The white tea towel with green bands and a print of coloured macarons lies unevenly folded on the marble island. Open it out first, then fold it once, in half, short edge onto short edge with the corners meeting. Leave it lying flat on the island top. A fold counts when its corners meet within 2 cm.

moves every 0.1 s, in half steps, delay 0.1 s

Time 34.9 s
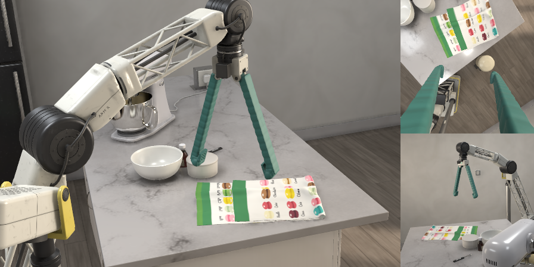C522 R515669607500600500588500453190e418613538

hold
R500496500
R500484500e500486500
R500470500e500468500
R498458501e500458500
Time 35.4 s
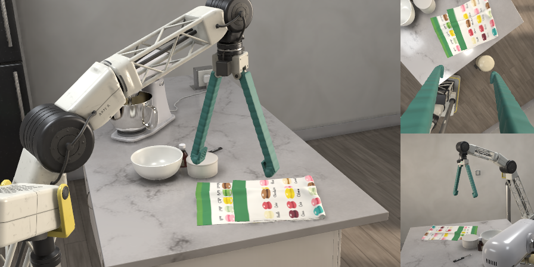C522 R515665607500600500588500453190e418609538

R500450500e503460503
R500450500e503460503
R500454500e502458501
R498458501e500456500
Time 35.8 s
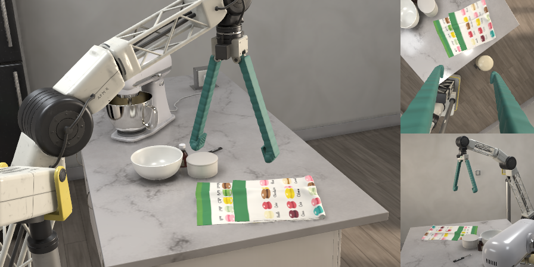C522 R515655607500600500588500453190e419601538

R498456501e499456498
R500456500e500458500
R500458500e500458500
R500460500e498458499
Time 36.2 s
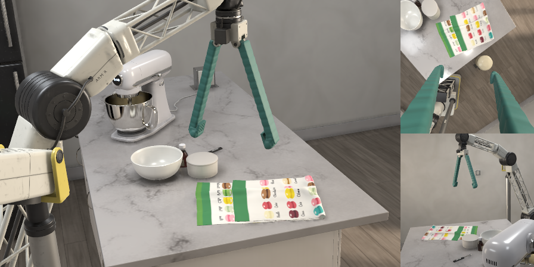C522 R515645607500600500588500453190e419591538

R500460500e498458499
R500466500e495456497
R500478500e494462495
R498490499
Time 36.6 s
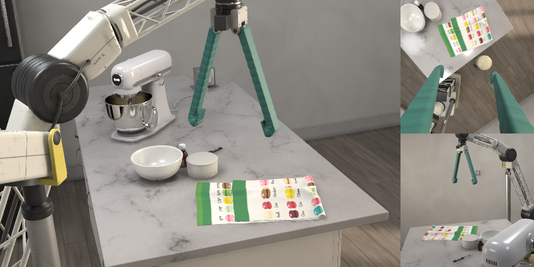C522 R515638607500600500588500453190e419582538

hold
hold
hold
hold
R496524522506498498486
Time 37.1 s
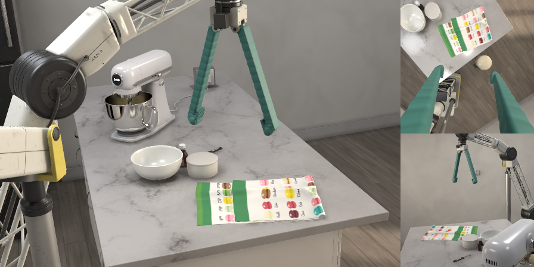C522 R515638607500600500588500453190e418582537

R490548543512494497471
R486556550513492494500
R488554551515492494460
R486554552515494494464
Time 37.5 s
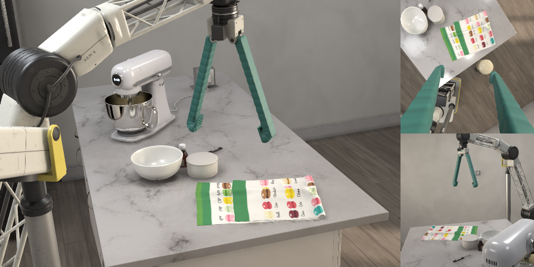C522 R513648615502600507590501456178e411578534

R487556550517494493460
R486554550517494493467
R487556550517492493462
R488556551517492495500
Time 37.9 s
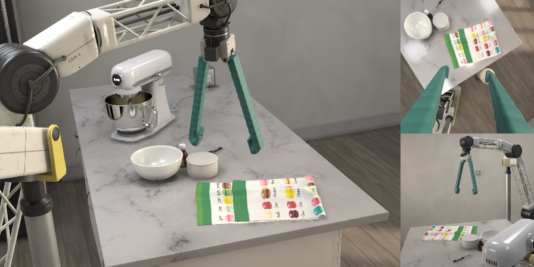C522 R510660626505599516592502461142e404575530

R487554550517494495465
R488556551515494494500
R486554552515492494468
R486554550517492495500
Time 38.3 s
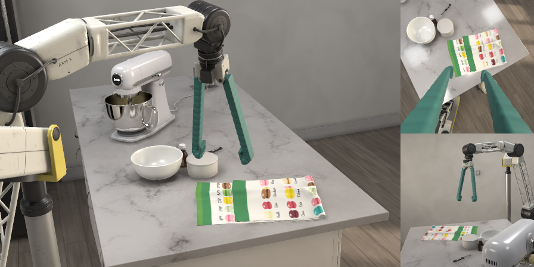C522 R508673637508596526594502466106e399574528

R487556550517494495472
R487556550515494494500
R487556550515492494475
R487556550515492495500
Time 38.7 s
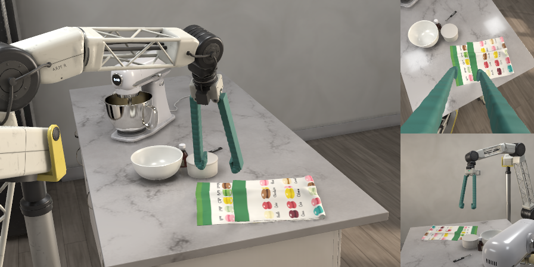C522 R505685648509593536596502471070e397573527

R488556551515494495479
R488556551515494494500
R487554550515494494476
R487556550515492495500
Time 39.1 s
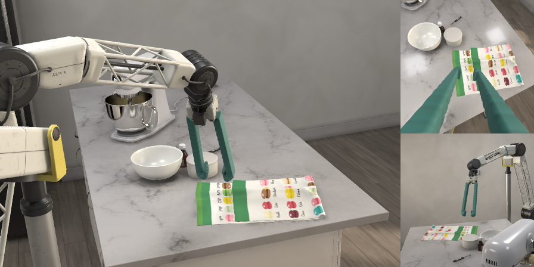C522 R502697659511588546597501476041e397573529

R488554545515492495500
R491534528
hold
R499498502
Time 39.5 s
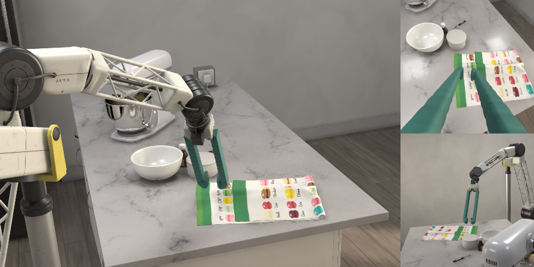C522 R500706667511584553598500480030e398574530

hold
hold
hold
R492536517
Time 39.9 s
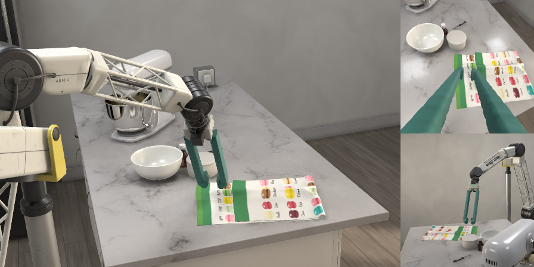C522 R500706667511584553598500480030e398574530

R488568531
R491564528
R495536512
R497528503
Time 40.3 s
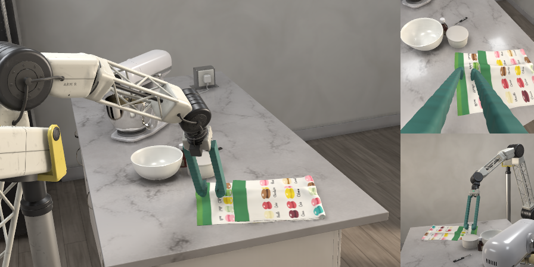C522 R499718672511584553598500480030e402576536

R500526500
R500514500
hold
hold
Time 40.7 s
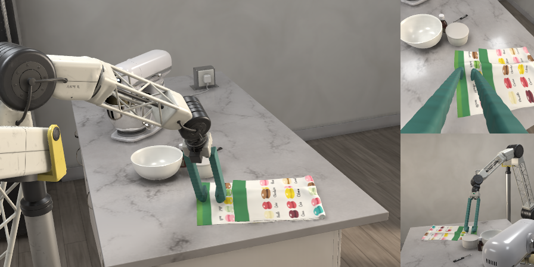C522 R499721672511584553598500480030e403577537

hold
R500504500
R500508500
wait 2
R520508503
R543510504500498500500
R571510508500490500500
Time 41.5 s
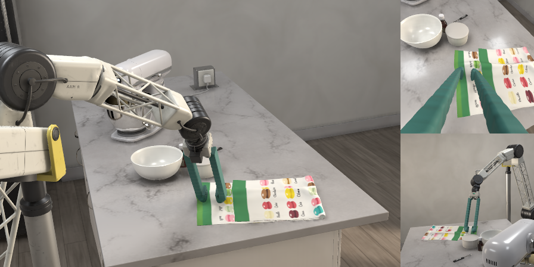C522 R501721672511584553598500480030e406578538

R593510510500484500500
R602510514500482500500
R602510514502484499500
R604510513502484499500
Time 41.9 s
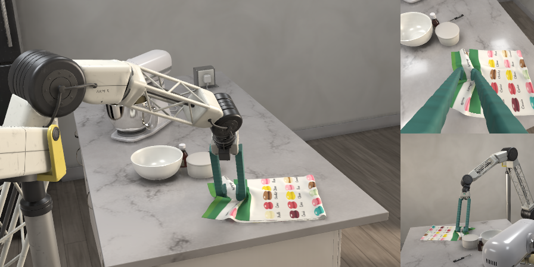C522 R520721675504585553600500492030e424586545

R605510515504484499500
R603508516504486499500
R601508518502488499500
R602510522502492499500
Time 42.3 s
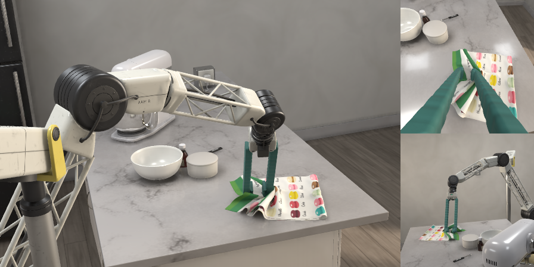C522 R539721677499584554600500502030e439596550

R601510525
R599508525506500498500
R598508528508502500500
R596508528515502500500
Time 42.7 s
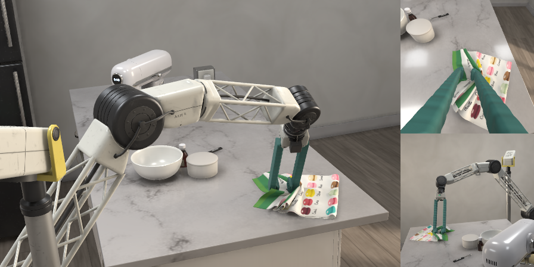C522 R563721682496584554600500506030e461614559

R593508527521502500500
R593508525523502500500
R591508527523500500500
R585508525523500500500
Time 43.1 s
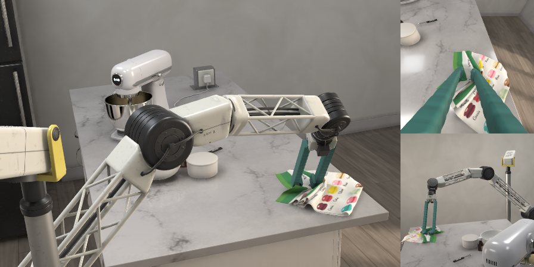C522 R582721688496578563600500506030e477628559

R575508522521502500500
R571508521521502500500
R571508521519502501500
R571508521519502501500
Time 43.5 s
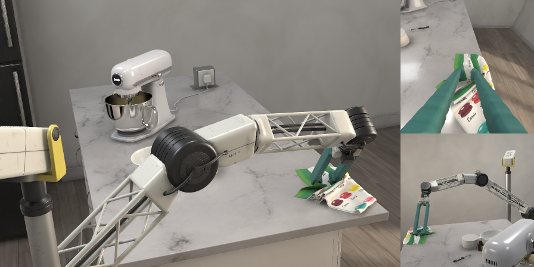C522 R598721692496569572600500506030e489643559

R564508519519500501500
R543510510
R516510506
hold
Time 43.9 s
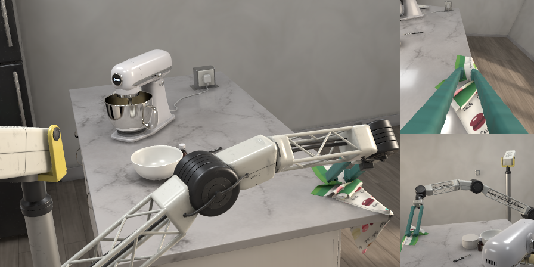C522 R609721695495563578600500506030e497654559

hold
R502510501502502499500
hold
hold
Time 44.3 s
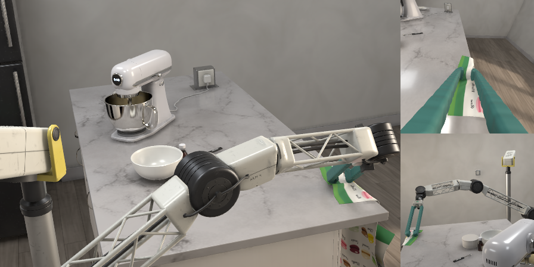C522 R609721695496562579600500506030e496653558

hold
hold
R501510502
hold
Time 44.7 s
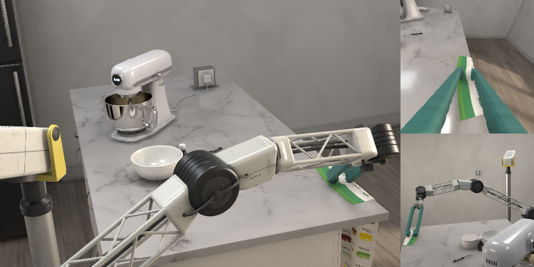C522 R609721695496562579600500505030e496652558

hold
hold
hold
hold
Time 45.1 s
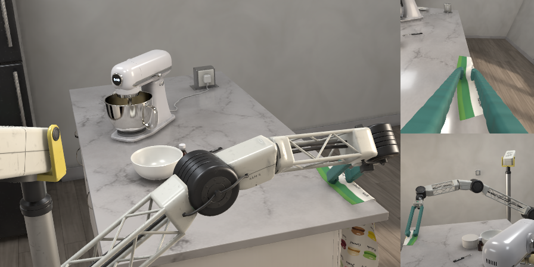C522 R609721695496562579600500505030e496652558

hold
hold
hold
hold
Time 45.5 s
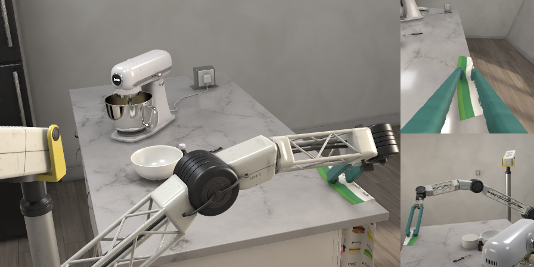C522 R609721695496562579600500505030e496652558

hold
hold
hold
hold
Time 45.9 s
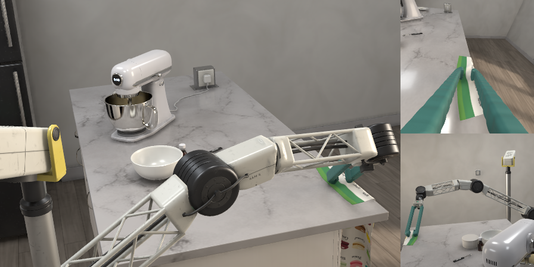C522 R609721695496562579600500505030e496652558

hold
hold
hold
hold
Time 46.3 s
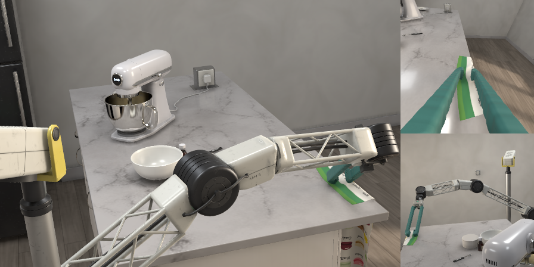C522 R609721695496562579600500505030e496652558

hold
hold
hold
hold
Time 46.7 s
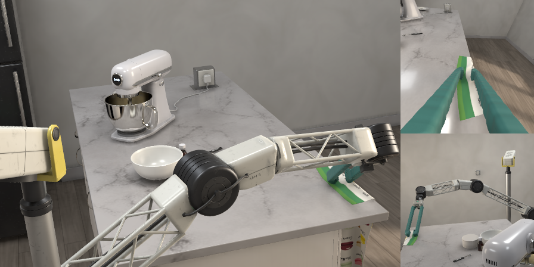C522 R609721695496562579600500505030e496652558

hold
hold
hold
hold
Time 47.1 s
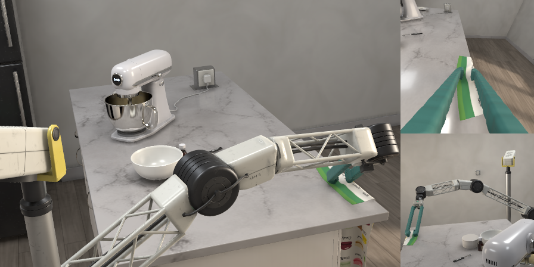C522 R609721695496562579600500505030e496652558

hold
hold
hold
hold
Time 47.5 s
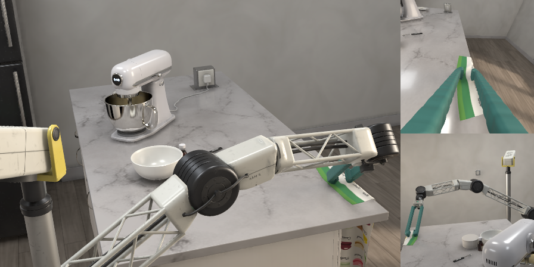C522 R609721695496562579600500505030e496652558

hold
hold
hold
hold
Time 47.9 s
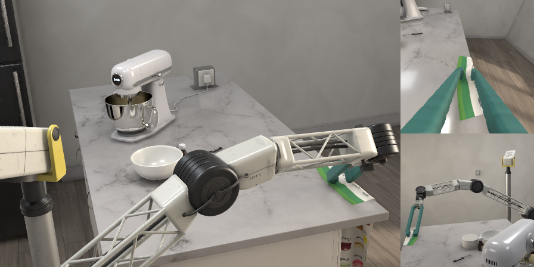C522 R609721695496562579600500505030e496652558

hold
hold
hold
hold
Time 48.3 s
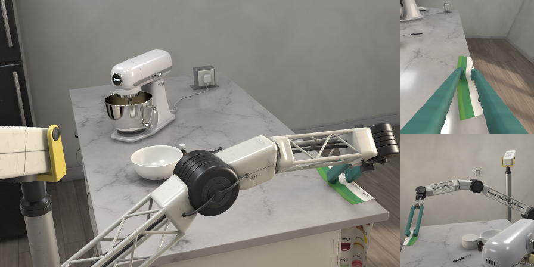C522 R609721695496562579600500505030e496652558

hold
hold
hold
hold
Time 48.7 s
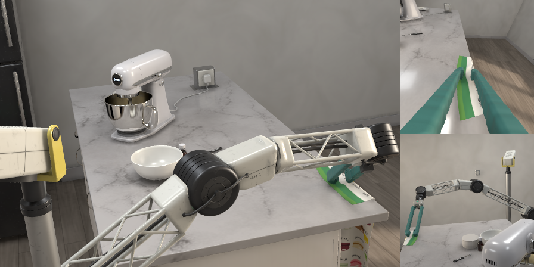C522 R609721695496562579600500505030e496652558

hold
hold
hold
hold
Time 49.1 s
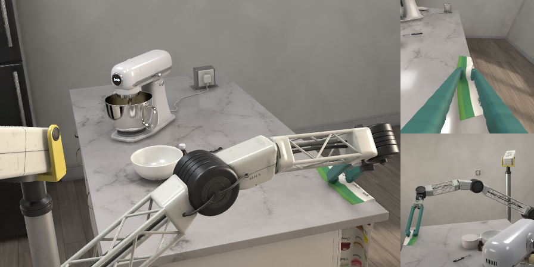C522 R609721695496562579600500505030e496652558

hold
hold
hold
hold
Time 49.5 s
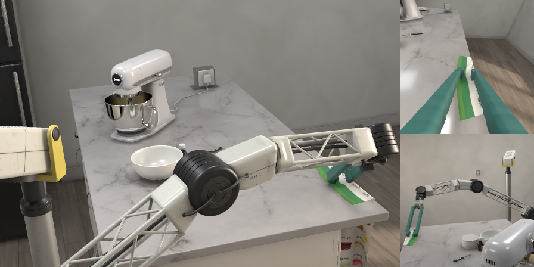C522 R609721695496562579600500505030e496652558

hold
hold
R498510501
R482510497496500501500
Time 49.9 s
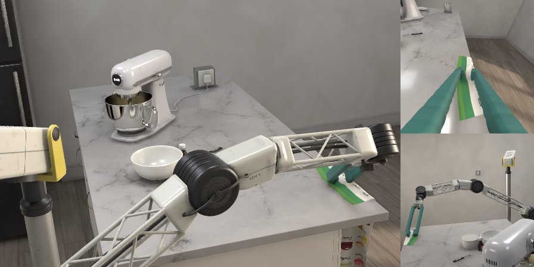C522 R609721695496562579600500505030e496652558

R462510492492498500500
R442510486487498500500
R427510480483498499500
R415512479479496498500
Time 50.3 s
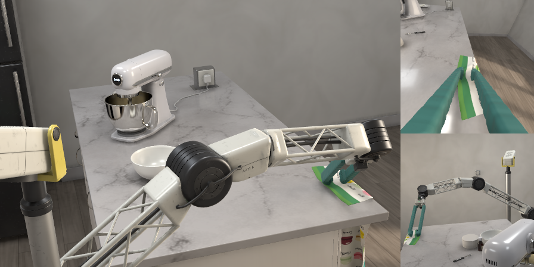C522 R600721693496566575600500506030e487639557

R408512477475496499500
R405512474473496500500
R400512473475496499500
R400512471475494499500
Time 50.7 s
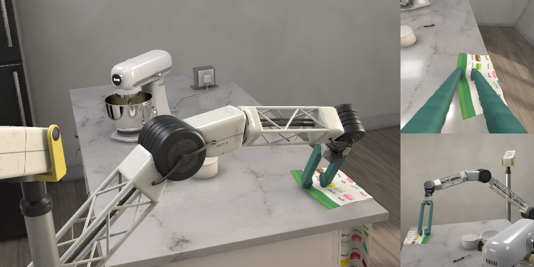C522 R581721687495576565600499508030e472623558

R398510472475494499500
R400510473
R399510475492498500500
R400510473
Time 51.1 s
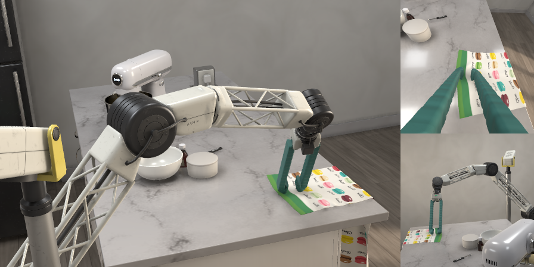C522 R560721681495583556600499510030e455608555

R398510474
R400510471
R398510474
R399510475
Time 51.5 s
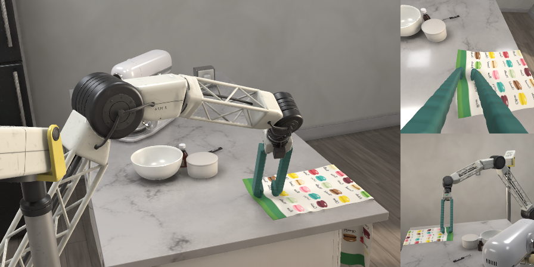C522 R539721676495583556600499510030e439595548

R398510474
R400510473
R398510474
R398510474
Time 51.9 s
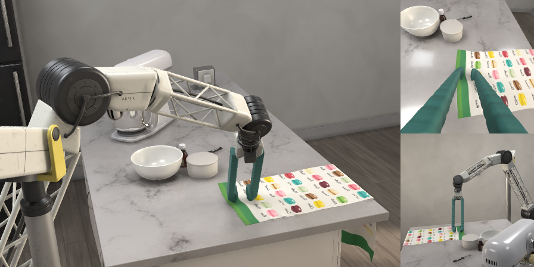C522 R518721670495583556600499510030e423585541

R398510474501498502500
R399510475502498501500
R398510474503498503500
R398510474505498503500
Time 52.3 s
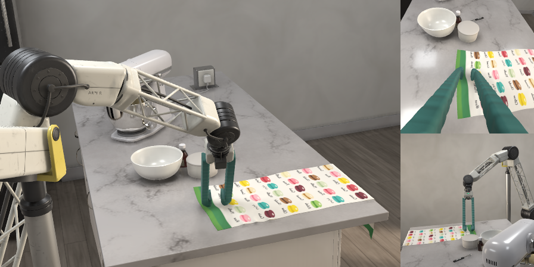C522 R499721665495582557600499510030e412579535

R400510473505498503500
R398510474505498503500
R401510475504498501500
R410510478502498501500
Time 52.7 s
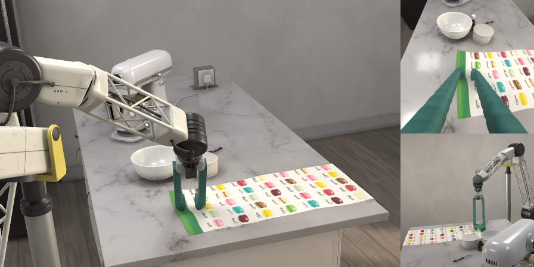C522 R476721659495578562600499509030e393571523

R426510482503498503500
R437510485
R444510485501496502500
R464510492
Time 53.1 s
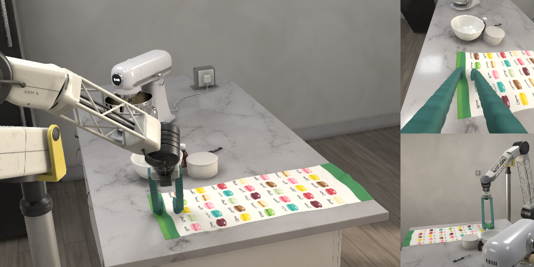C522 R461721655494577564600500509030e385569517

hold
hold
R498510501500500500500
hold
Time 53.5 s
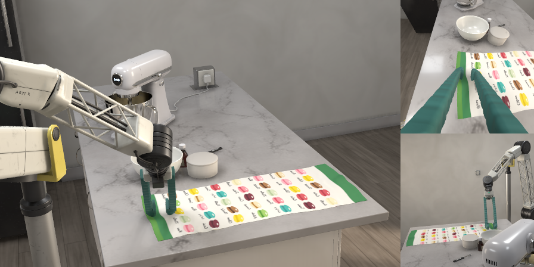C522 R458721654493577564599500510030e384569517

hold
hold
R499508502500500500492
R499506502500500500490
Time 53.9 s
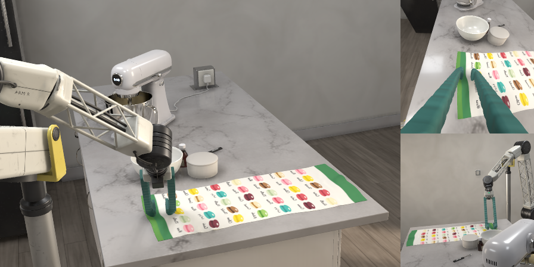C522 R458721654494577564599500510030e384569517

R498506501500498500490
R498506501500500500490
R501504502500500500492
hold
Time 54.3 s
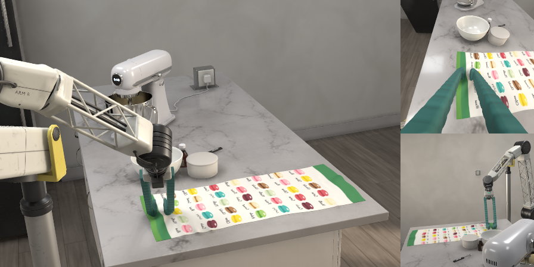C522 R458721654493577564599500511020e384569517

hold
hold
hold
R502504499500500500494
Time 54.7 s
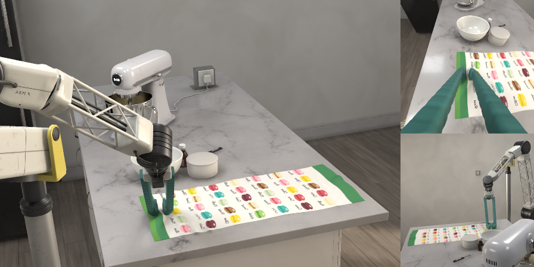C522 R458721654493577564599500511014e384569517

hold
hold
hold
R500504500500500500495
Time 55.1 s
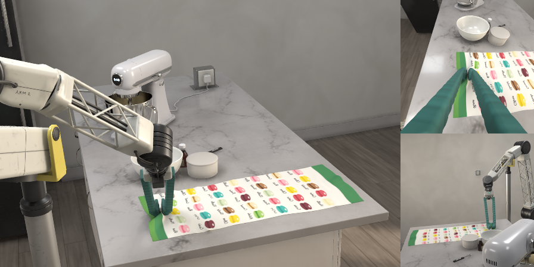C522 R458721654493577564599500511006e384569517

hold
hold
hold
hold
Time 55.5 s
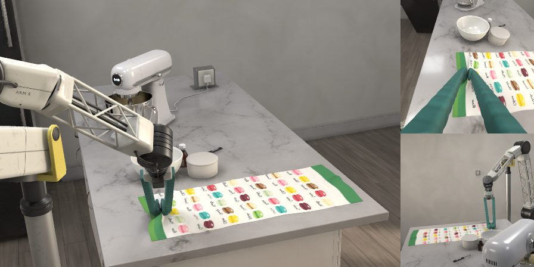C522 R458721654493577564599500511001e384569517

hold
hold
hold
R504502501
R521488506
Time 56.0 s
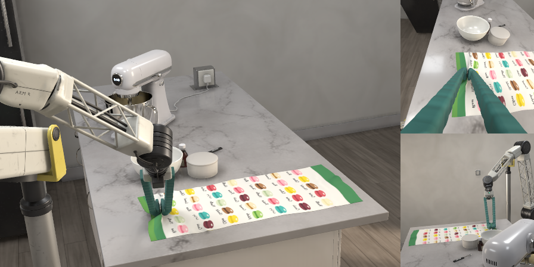C522 R458721654493577564599500511001e384569517

R543470512498500501500
R561460517496500499500
R573462520493502498500
R587472527495502497500
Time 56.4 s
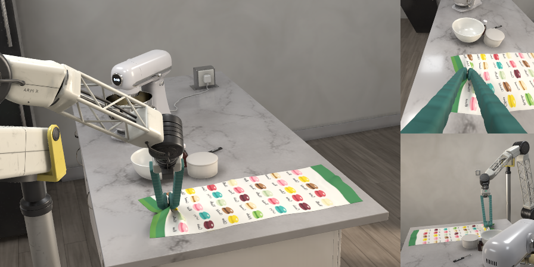C522 R468715657492578562599501511001e390570521

R598484530495502497500
R605496532496502499500
R605498532495502497500
R605502532495502497500
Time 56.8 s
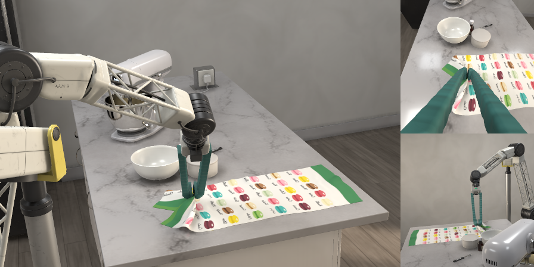C522 R490712663493582557599501511001e406576532

R603500532497502497500
R603500532499502496500
R603500532
R603500532
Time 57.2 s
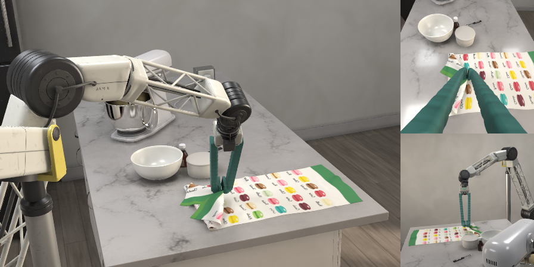C522 R510712669493584553599501511001e419583540

R603500532
R603500532
R603500532
R603500532
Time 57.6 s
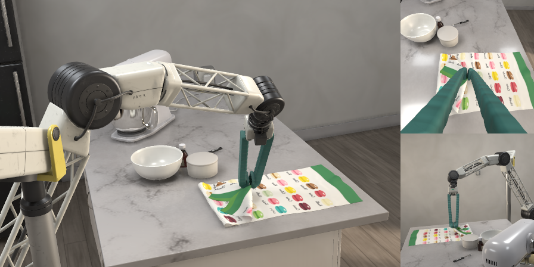C522 R535712676493585553599501511001e441597551

R604500534
R601502533506502498500
R598502530510502497500
R594502529514502498500
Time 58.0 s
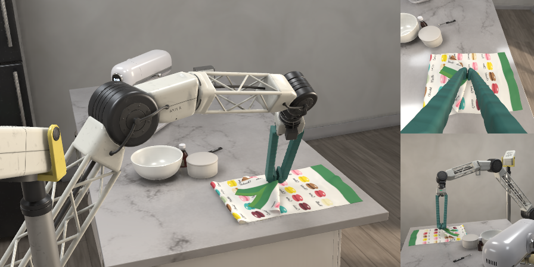C522 R557712683493584553599501511001e459612558

R588502528516500499500
R587504527516500499500
R582502524516502499500
R551502516513502500500
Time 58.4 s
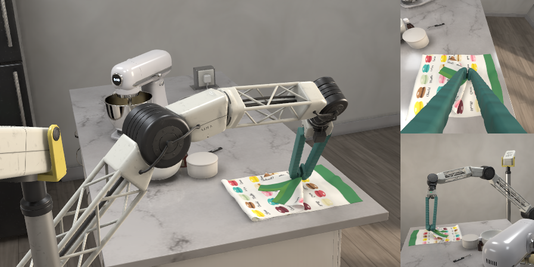C522 R575712688493580559599501512001e471624561

R517500508508502500500
R499496502
hold
hold
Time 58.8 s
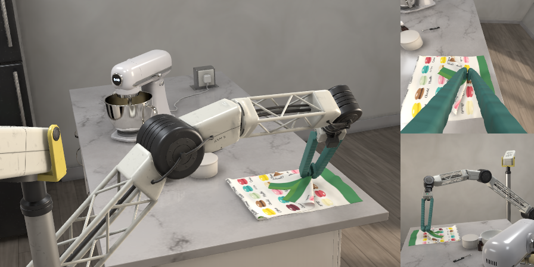C522 R581713690493576564599500511001e476628560

hold
hold
R499500502
R499502502
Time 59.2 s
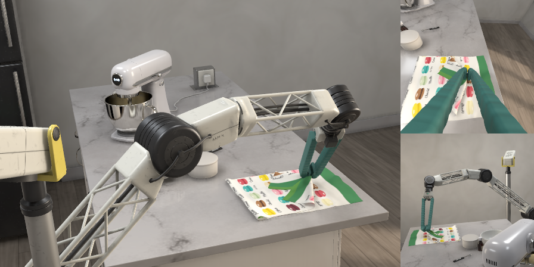C522 R581713690493577564599500511001e476628560

hold
hold
hold
hold
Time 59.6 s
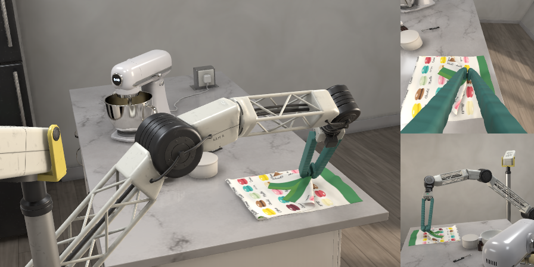C522 R581713690493577564599500511001e476628560

hold
hold
hold
R524510505504500501500
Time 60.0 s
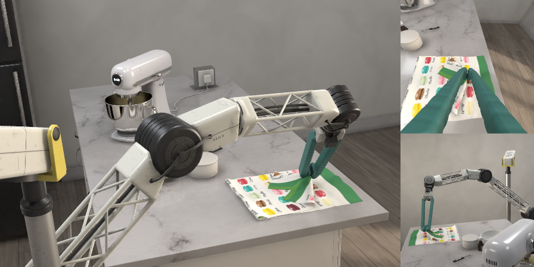C522 R581713690493577564599500511001e476628560

R549520511511500501500
R556526513513500502500
R549518511511500501500
R538514508
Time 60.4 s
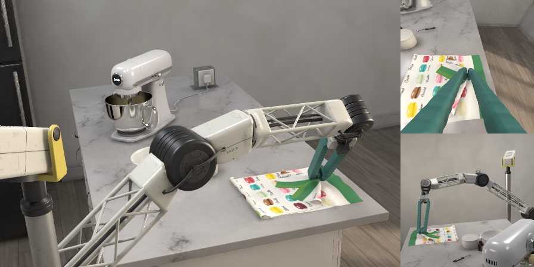C522 R591717693492573568599501511001e486640561

R528510509504502499517
R516500506
R505488503502500499525
R498470499
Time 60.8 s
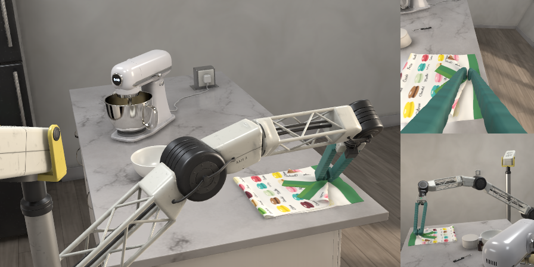C522 R595718694492572569599500511006e489645562

R489454497499500498520
R469446493496500499500
R444450487491500498500
R423460479487500498500
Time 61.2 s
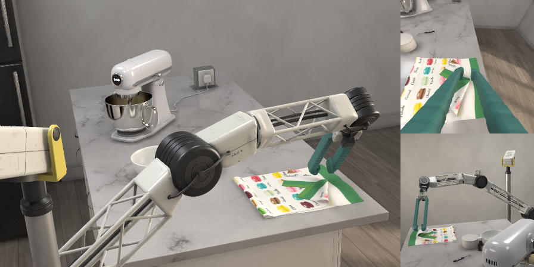C522 R589708692493574567599500511030e483637561

R404468472483500499500
R397484470481500499500
R395492470481500499500
R395498470481500499500
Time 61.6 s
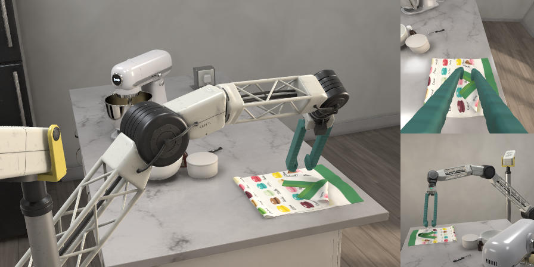C522 R568704686494580559599500510030e463615557

R403504474483498499500
R439504485487498500500
R479500494
hold
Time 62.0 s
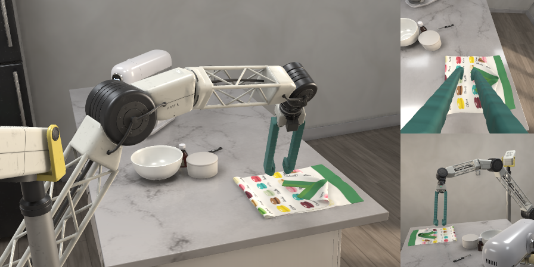C522 R554704682496584554599499510030e451605555

hold
hold
R500500500
hold
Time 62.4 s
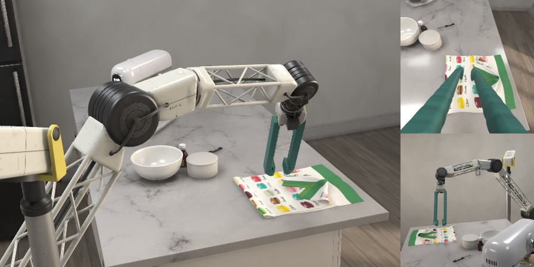C522 R554704682495585553599500511030e453606556

R500498500
hold
hold
hold
R473516493500502500500
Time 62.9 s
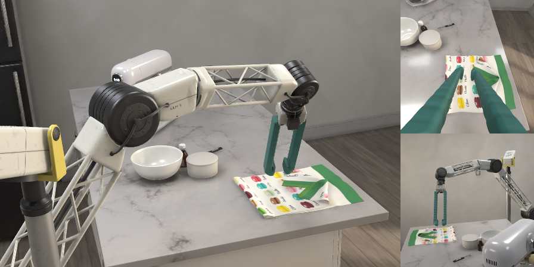C522 R554704682494585553599500511030e453607556

R446534487500506500500
R439542485
R450548486
R469548493498502501500
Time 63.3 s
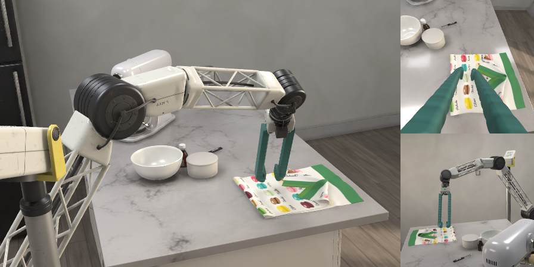C522 R546710680496584554600500508030e445600553

R482540497
R493536498
R496530499
R500518500
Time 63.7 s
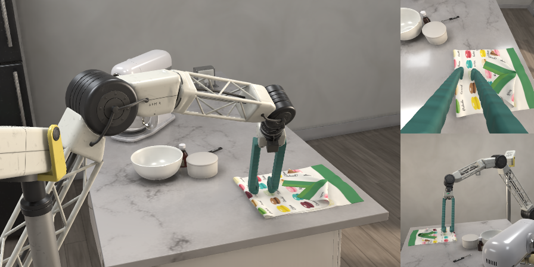C522 R541720679496584553600500507030e442598552

hold
hold
hold
R502506501
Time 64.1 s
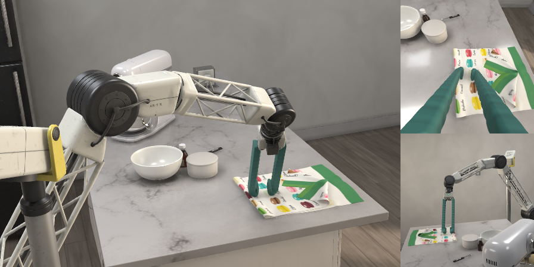C522 R541721679496585553600500507030e442598552

R514508504
R528508509
R543508512
R555508517
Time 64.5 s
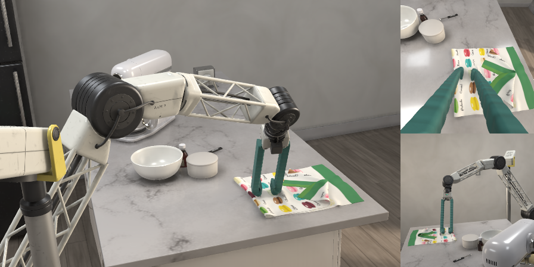C522 R546721680496585553600500507030e447602555

R571508521502500499500
R584508523504500501500
R591508525508500500500
R591508525512500499500
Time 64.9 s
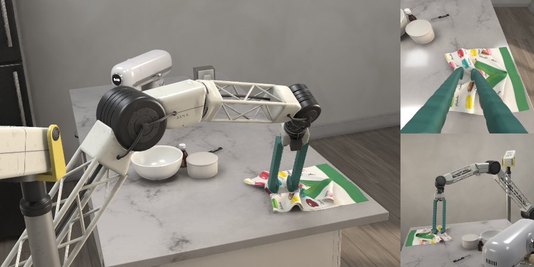C522 R563721685495584554600500508030e460614560

R586508525516502499500
R586508523519502501500
R586508525521502502500
R583508526521500502500
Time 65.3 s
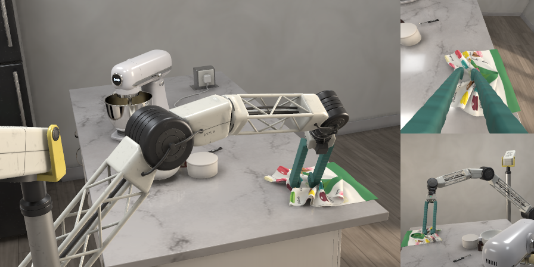C522 R581721690495578562600500507030e475627561

R573508522521500500500
R564508521519502501500
R561508517517502501500
R561508517517502501500
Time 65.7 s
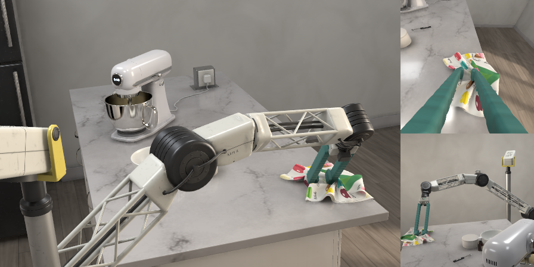C522 R593721693494571570600500508030e484637561

R559508518517500501500
R555510517516500499500
R536510510
R514510504506502500500
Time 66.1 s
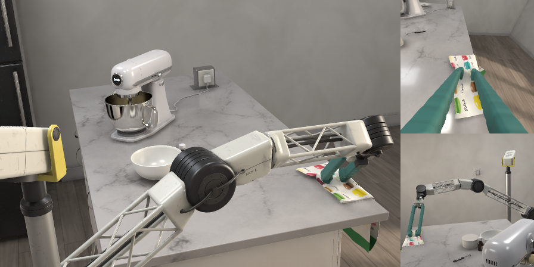C522 R605721697494564576600500508030e495653560

hold
hold
hold
hold
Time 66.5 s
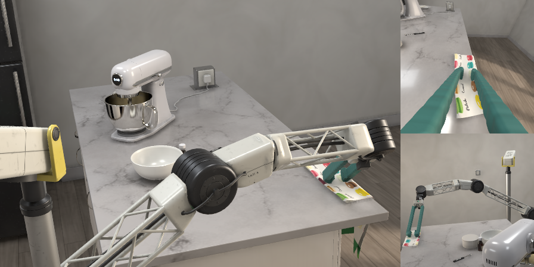C522 R606721697494563577600500507030e495652560

hold
hold
R485510498498500501500
R464510492494500500500
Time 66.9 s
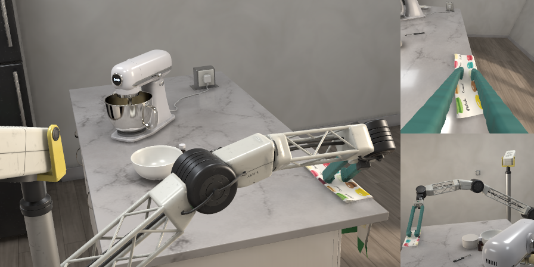C522 R605721696494563577600500507030e494651559

R444510487487500500500
R433510484481500499500
R423512479479500498500
R416512477479500498500
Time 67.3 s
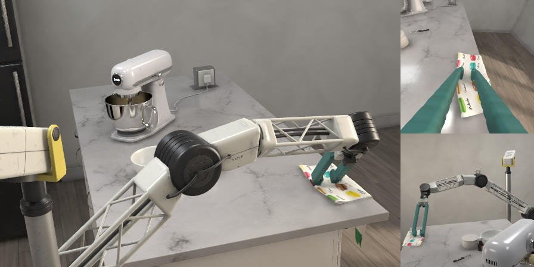C522 R594721694495569572600499507030e486639559

R410512476477500499500
R405512476475498499500
R405512474473498500500
R405510474475498501500
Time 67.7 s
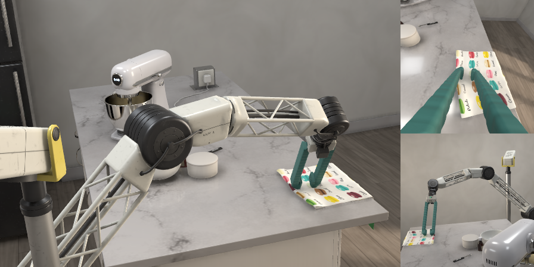C522 R573721687497580560600499507030e466619559

R405510476484498501500
R405510476490500501500
R405510474
R407510475494498502500
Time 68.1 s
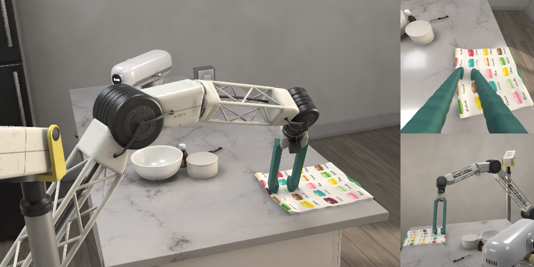C522 R553721682497583555600499506030e451605555

R425510480
R444510487
R455510488496498501500
R457510490
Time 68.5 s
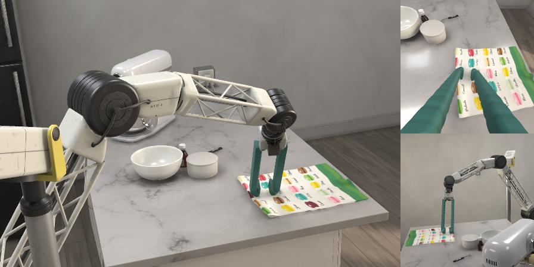C522 R540721679497584554600499507030e441597552

R471510494
hold
hold
hold
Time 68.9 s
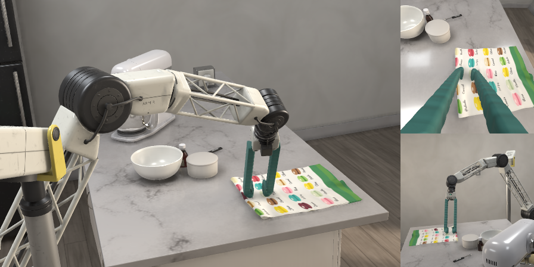C522 R537721678497585553600500507030e439596551

hold
hold
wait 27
R498482501
R498456499500500500509
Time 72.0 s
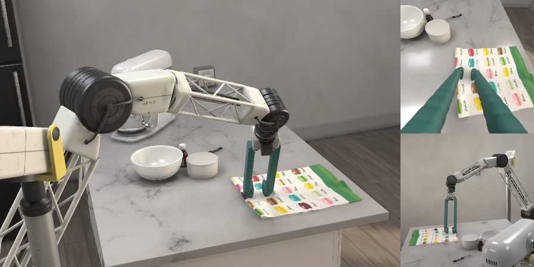C522 R537721678496585553600500507030e439596551

R494442495498500501500
R493450492498500501524
R490462488496500499500
R487466485496500499533
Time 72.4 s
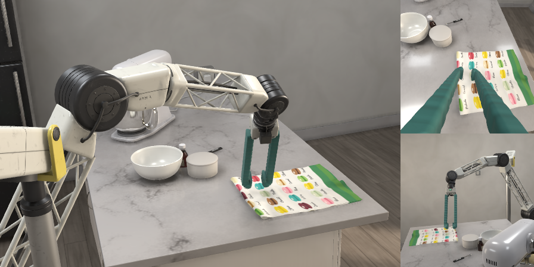C522 R535711676496586552600500507040e436593549

R485468486496500499500
R489470482494500502531
R485470484494500502500
R487472485494500500528
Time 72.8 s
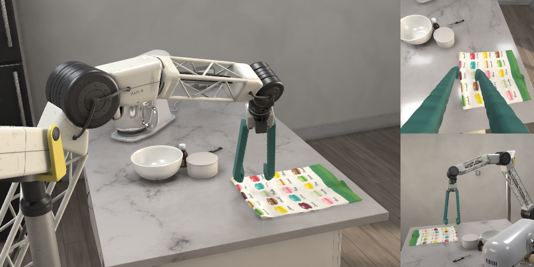C522 R533704673497587548600500507076e432591548

R485468484494498500500
R487470485494498500525
R485470484494500500500
R485468486496500499522
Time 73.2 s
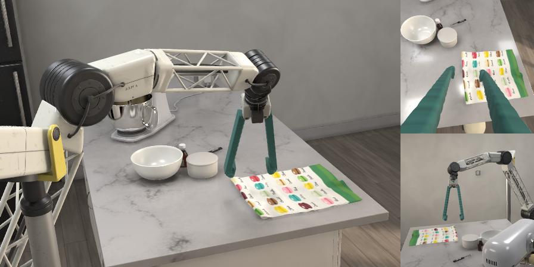C522 R530697669497589545600500507112e429589546

R487470483496500501500
R487472483494500502525
R485470486494500500500
R485470486494500500523
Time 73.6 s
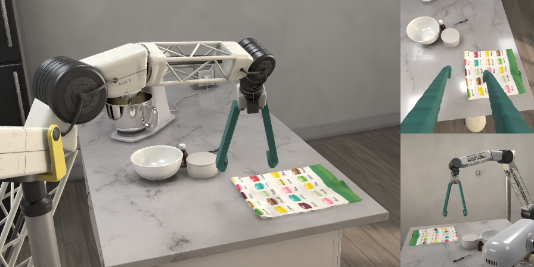C522 R527691666497591542600500507136e427588545

R487468483494500500500
R487470483494500500525
R485470484494498502500
R485470484494498502523
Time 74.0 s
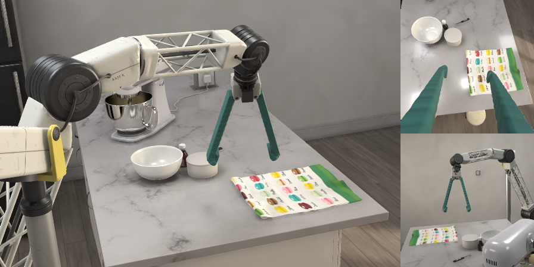C522 R524684662498593538600499507171e423586544

R487472485494500500500
R487472485494500500500
R491482492
hold
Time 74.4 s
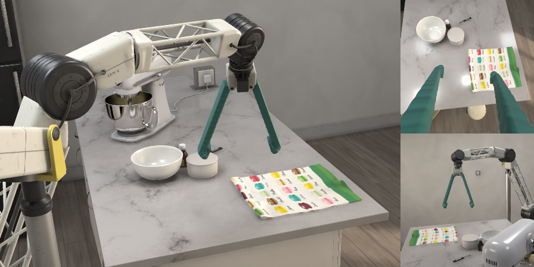C522 R521678659498594534600500507190e422585544

hold
hold
R499500498
hold
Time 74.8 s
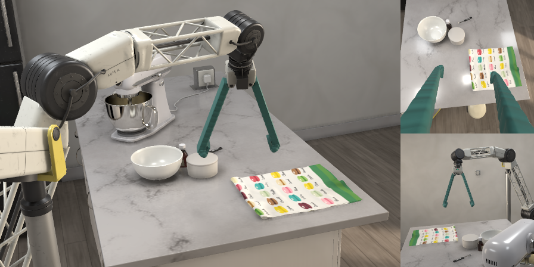C522 R521677659498594534600500507190e422585544

hold
hold
hold
hold
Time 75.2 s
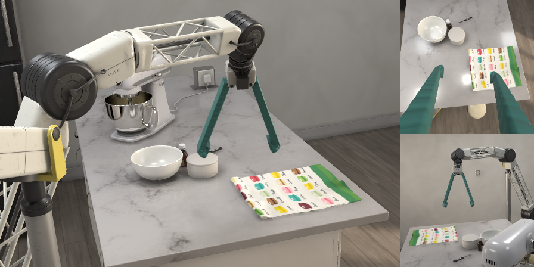C522 R521677659498594534600500507190e422585544

hold
hold
hold
hold
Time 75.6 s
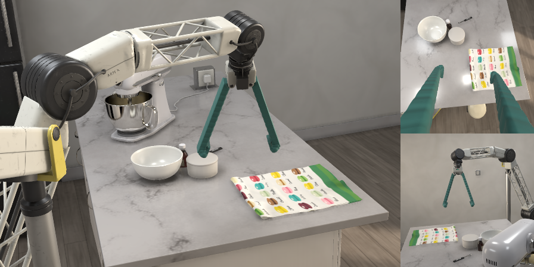C522 R521677659498594534600500507190e422585544

done
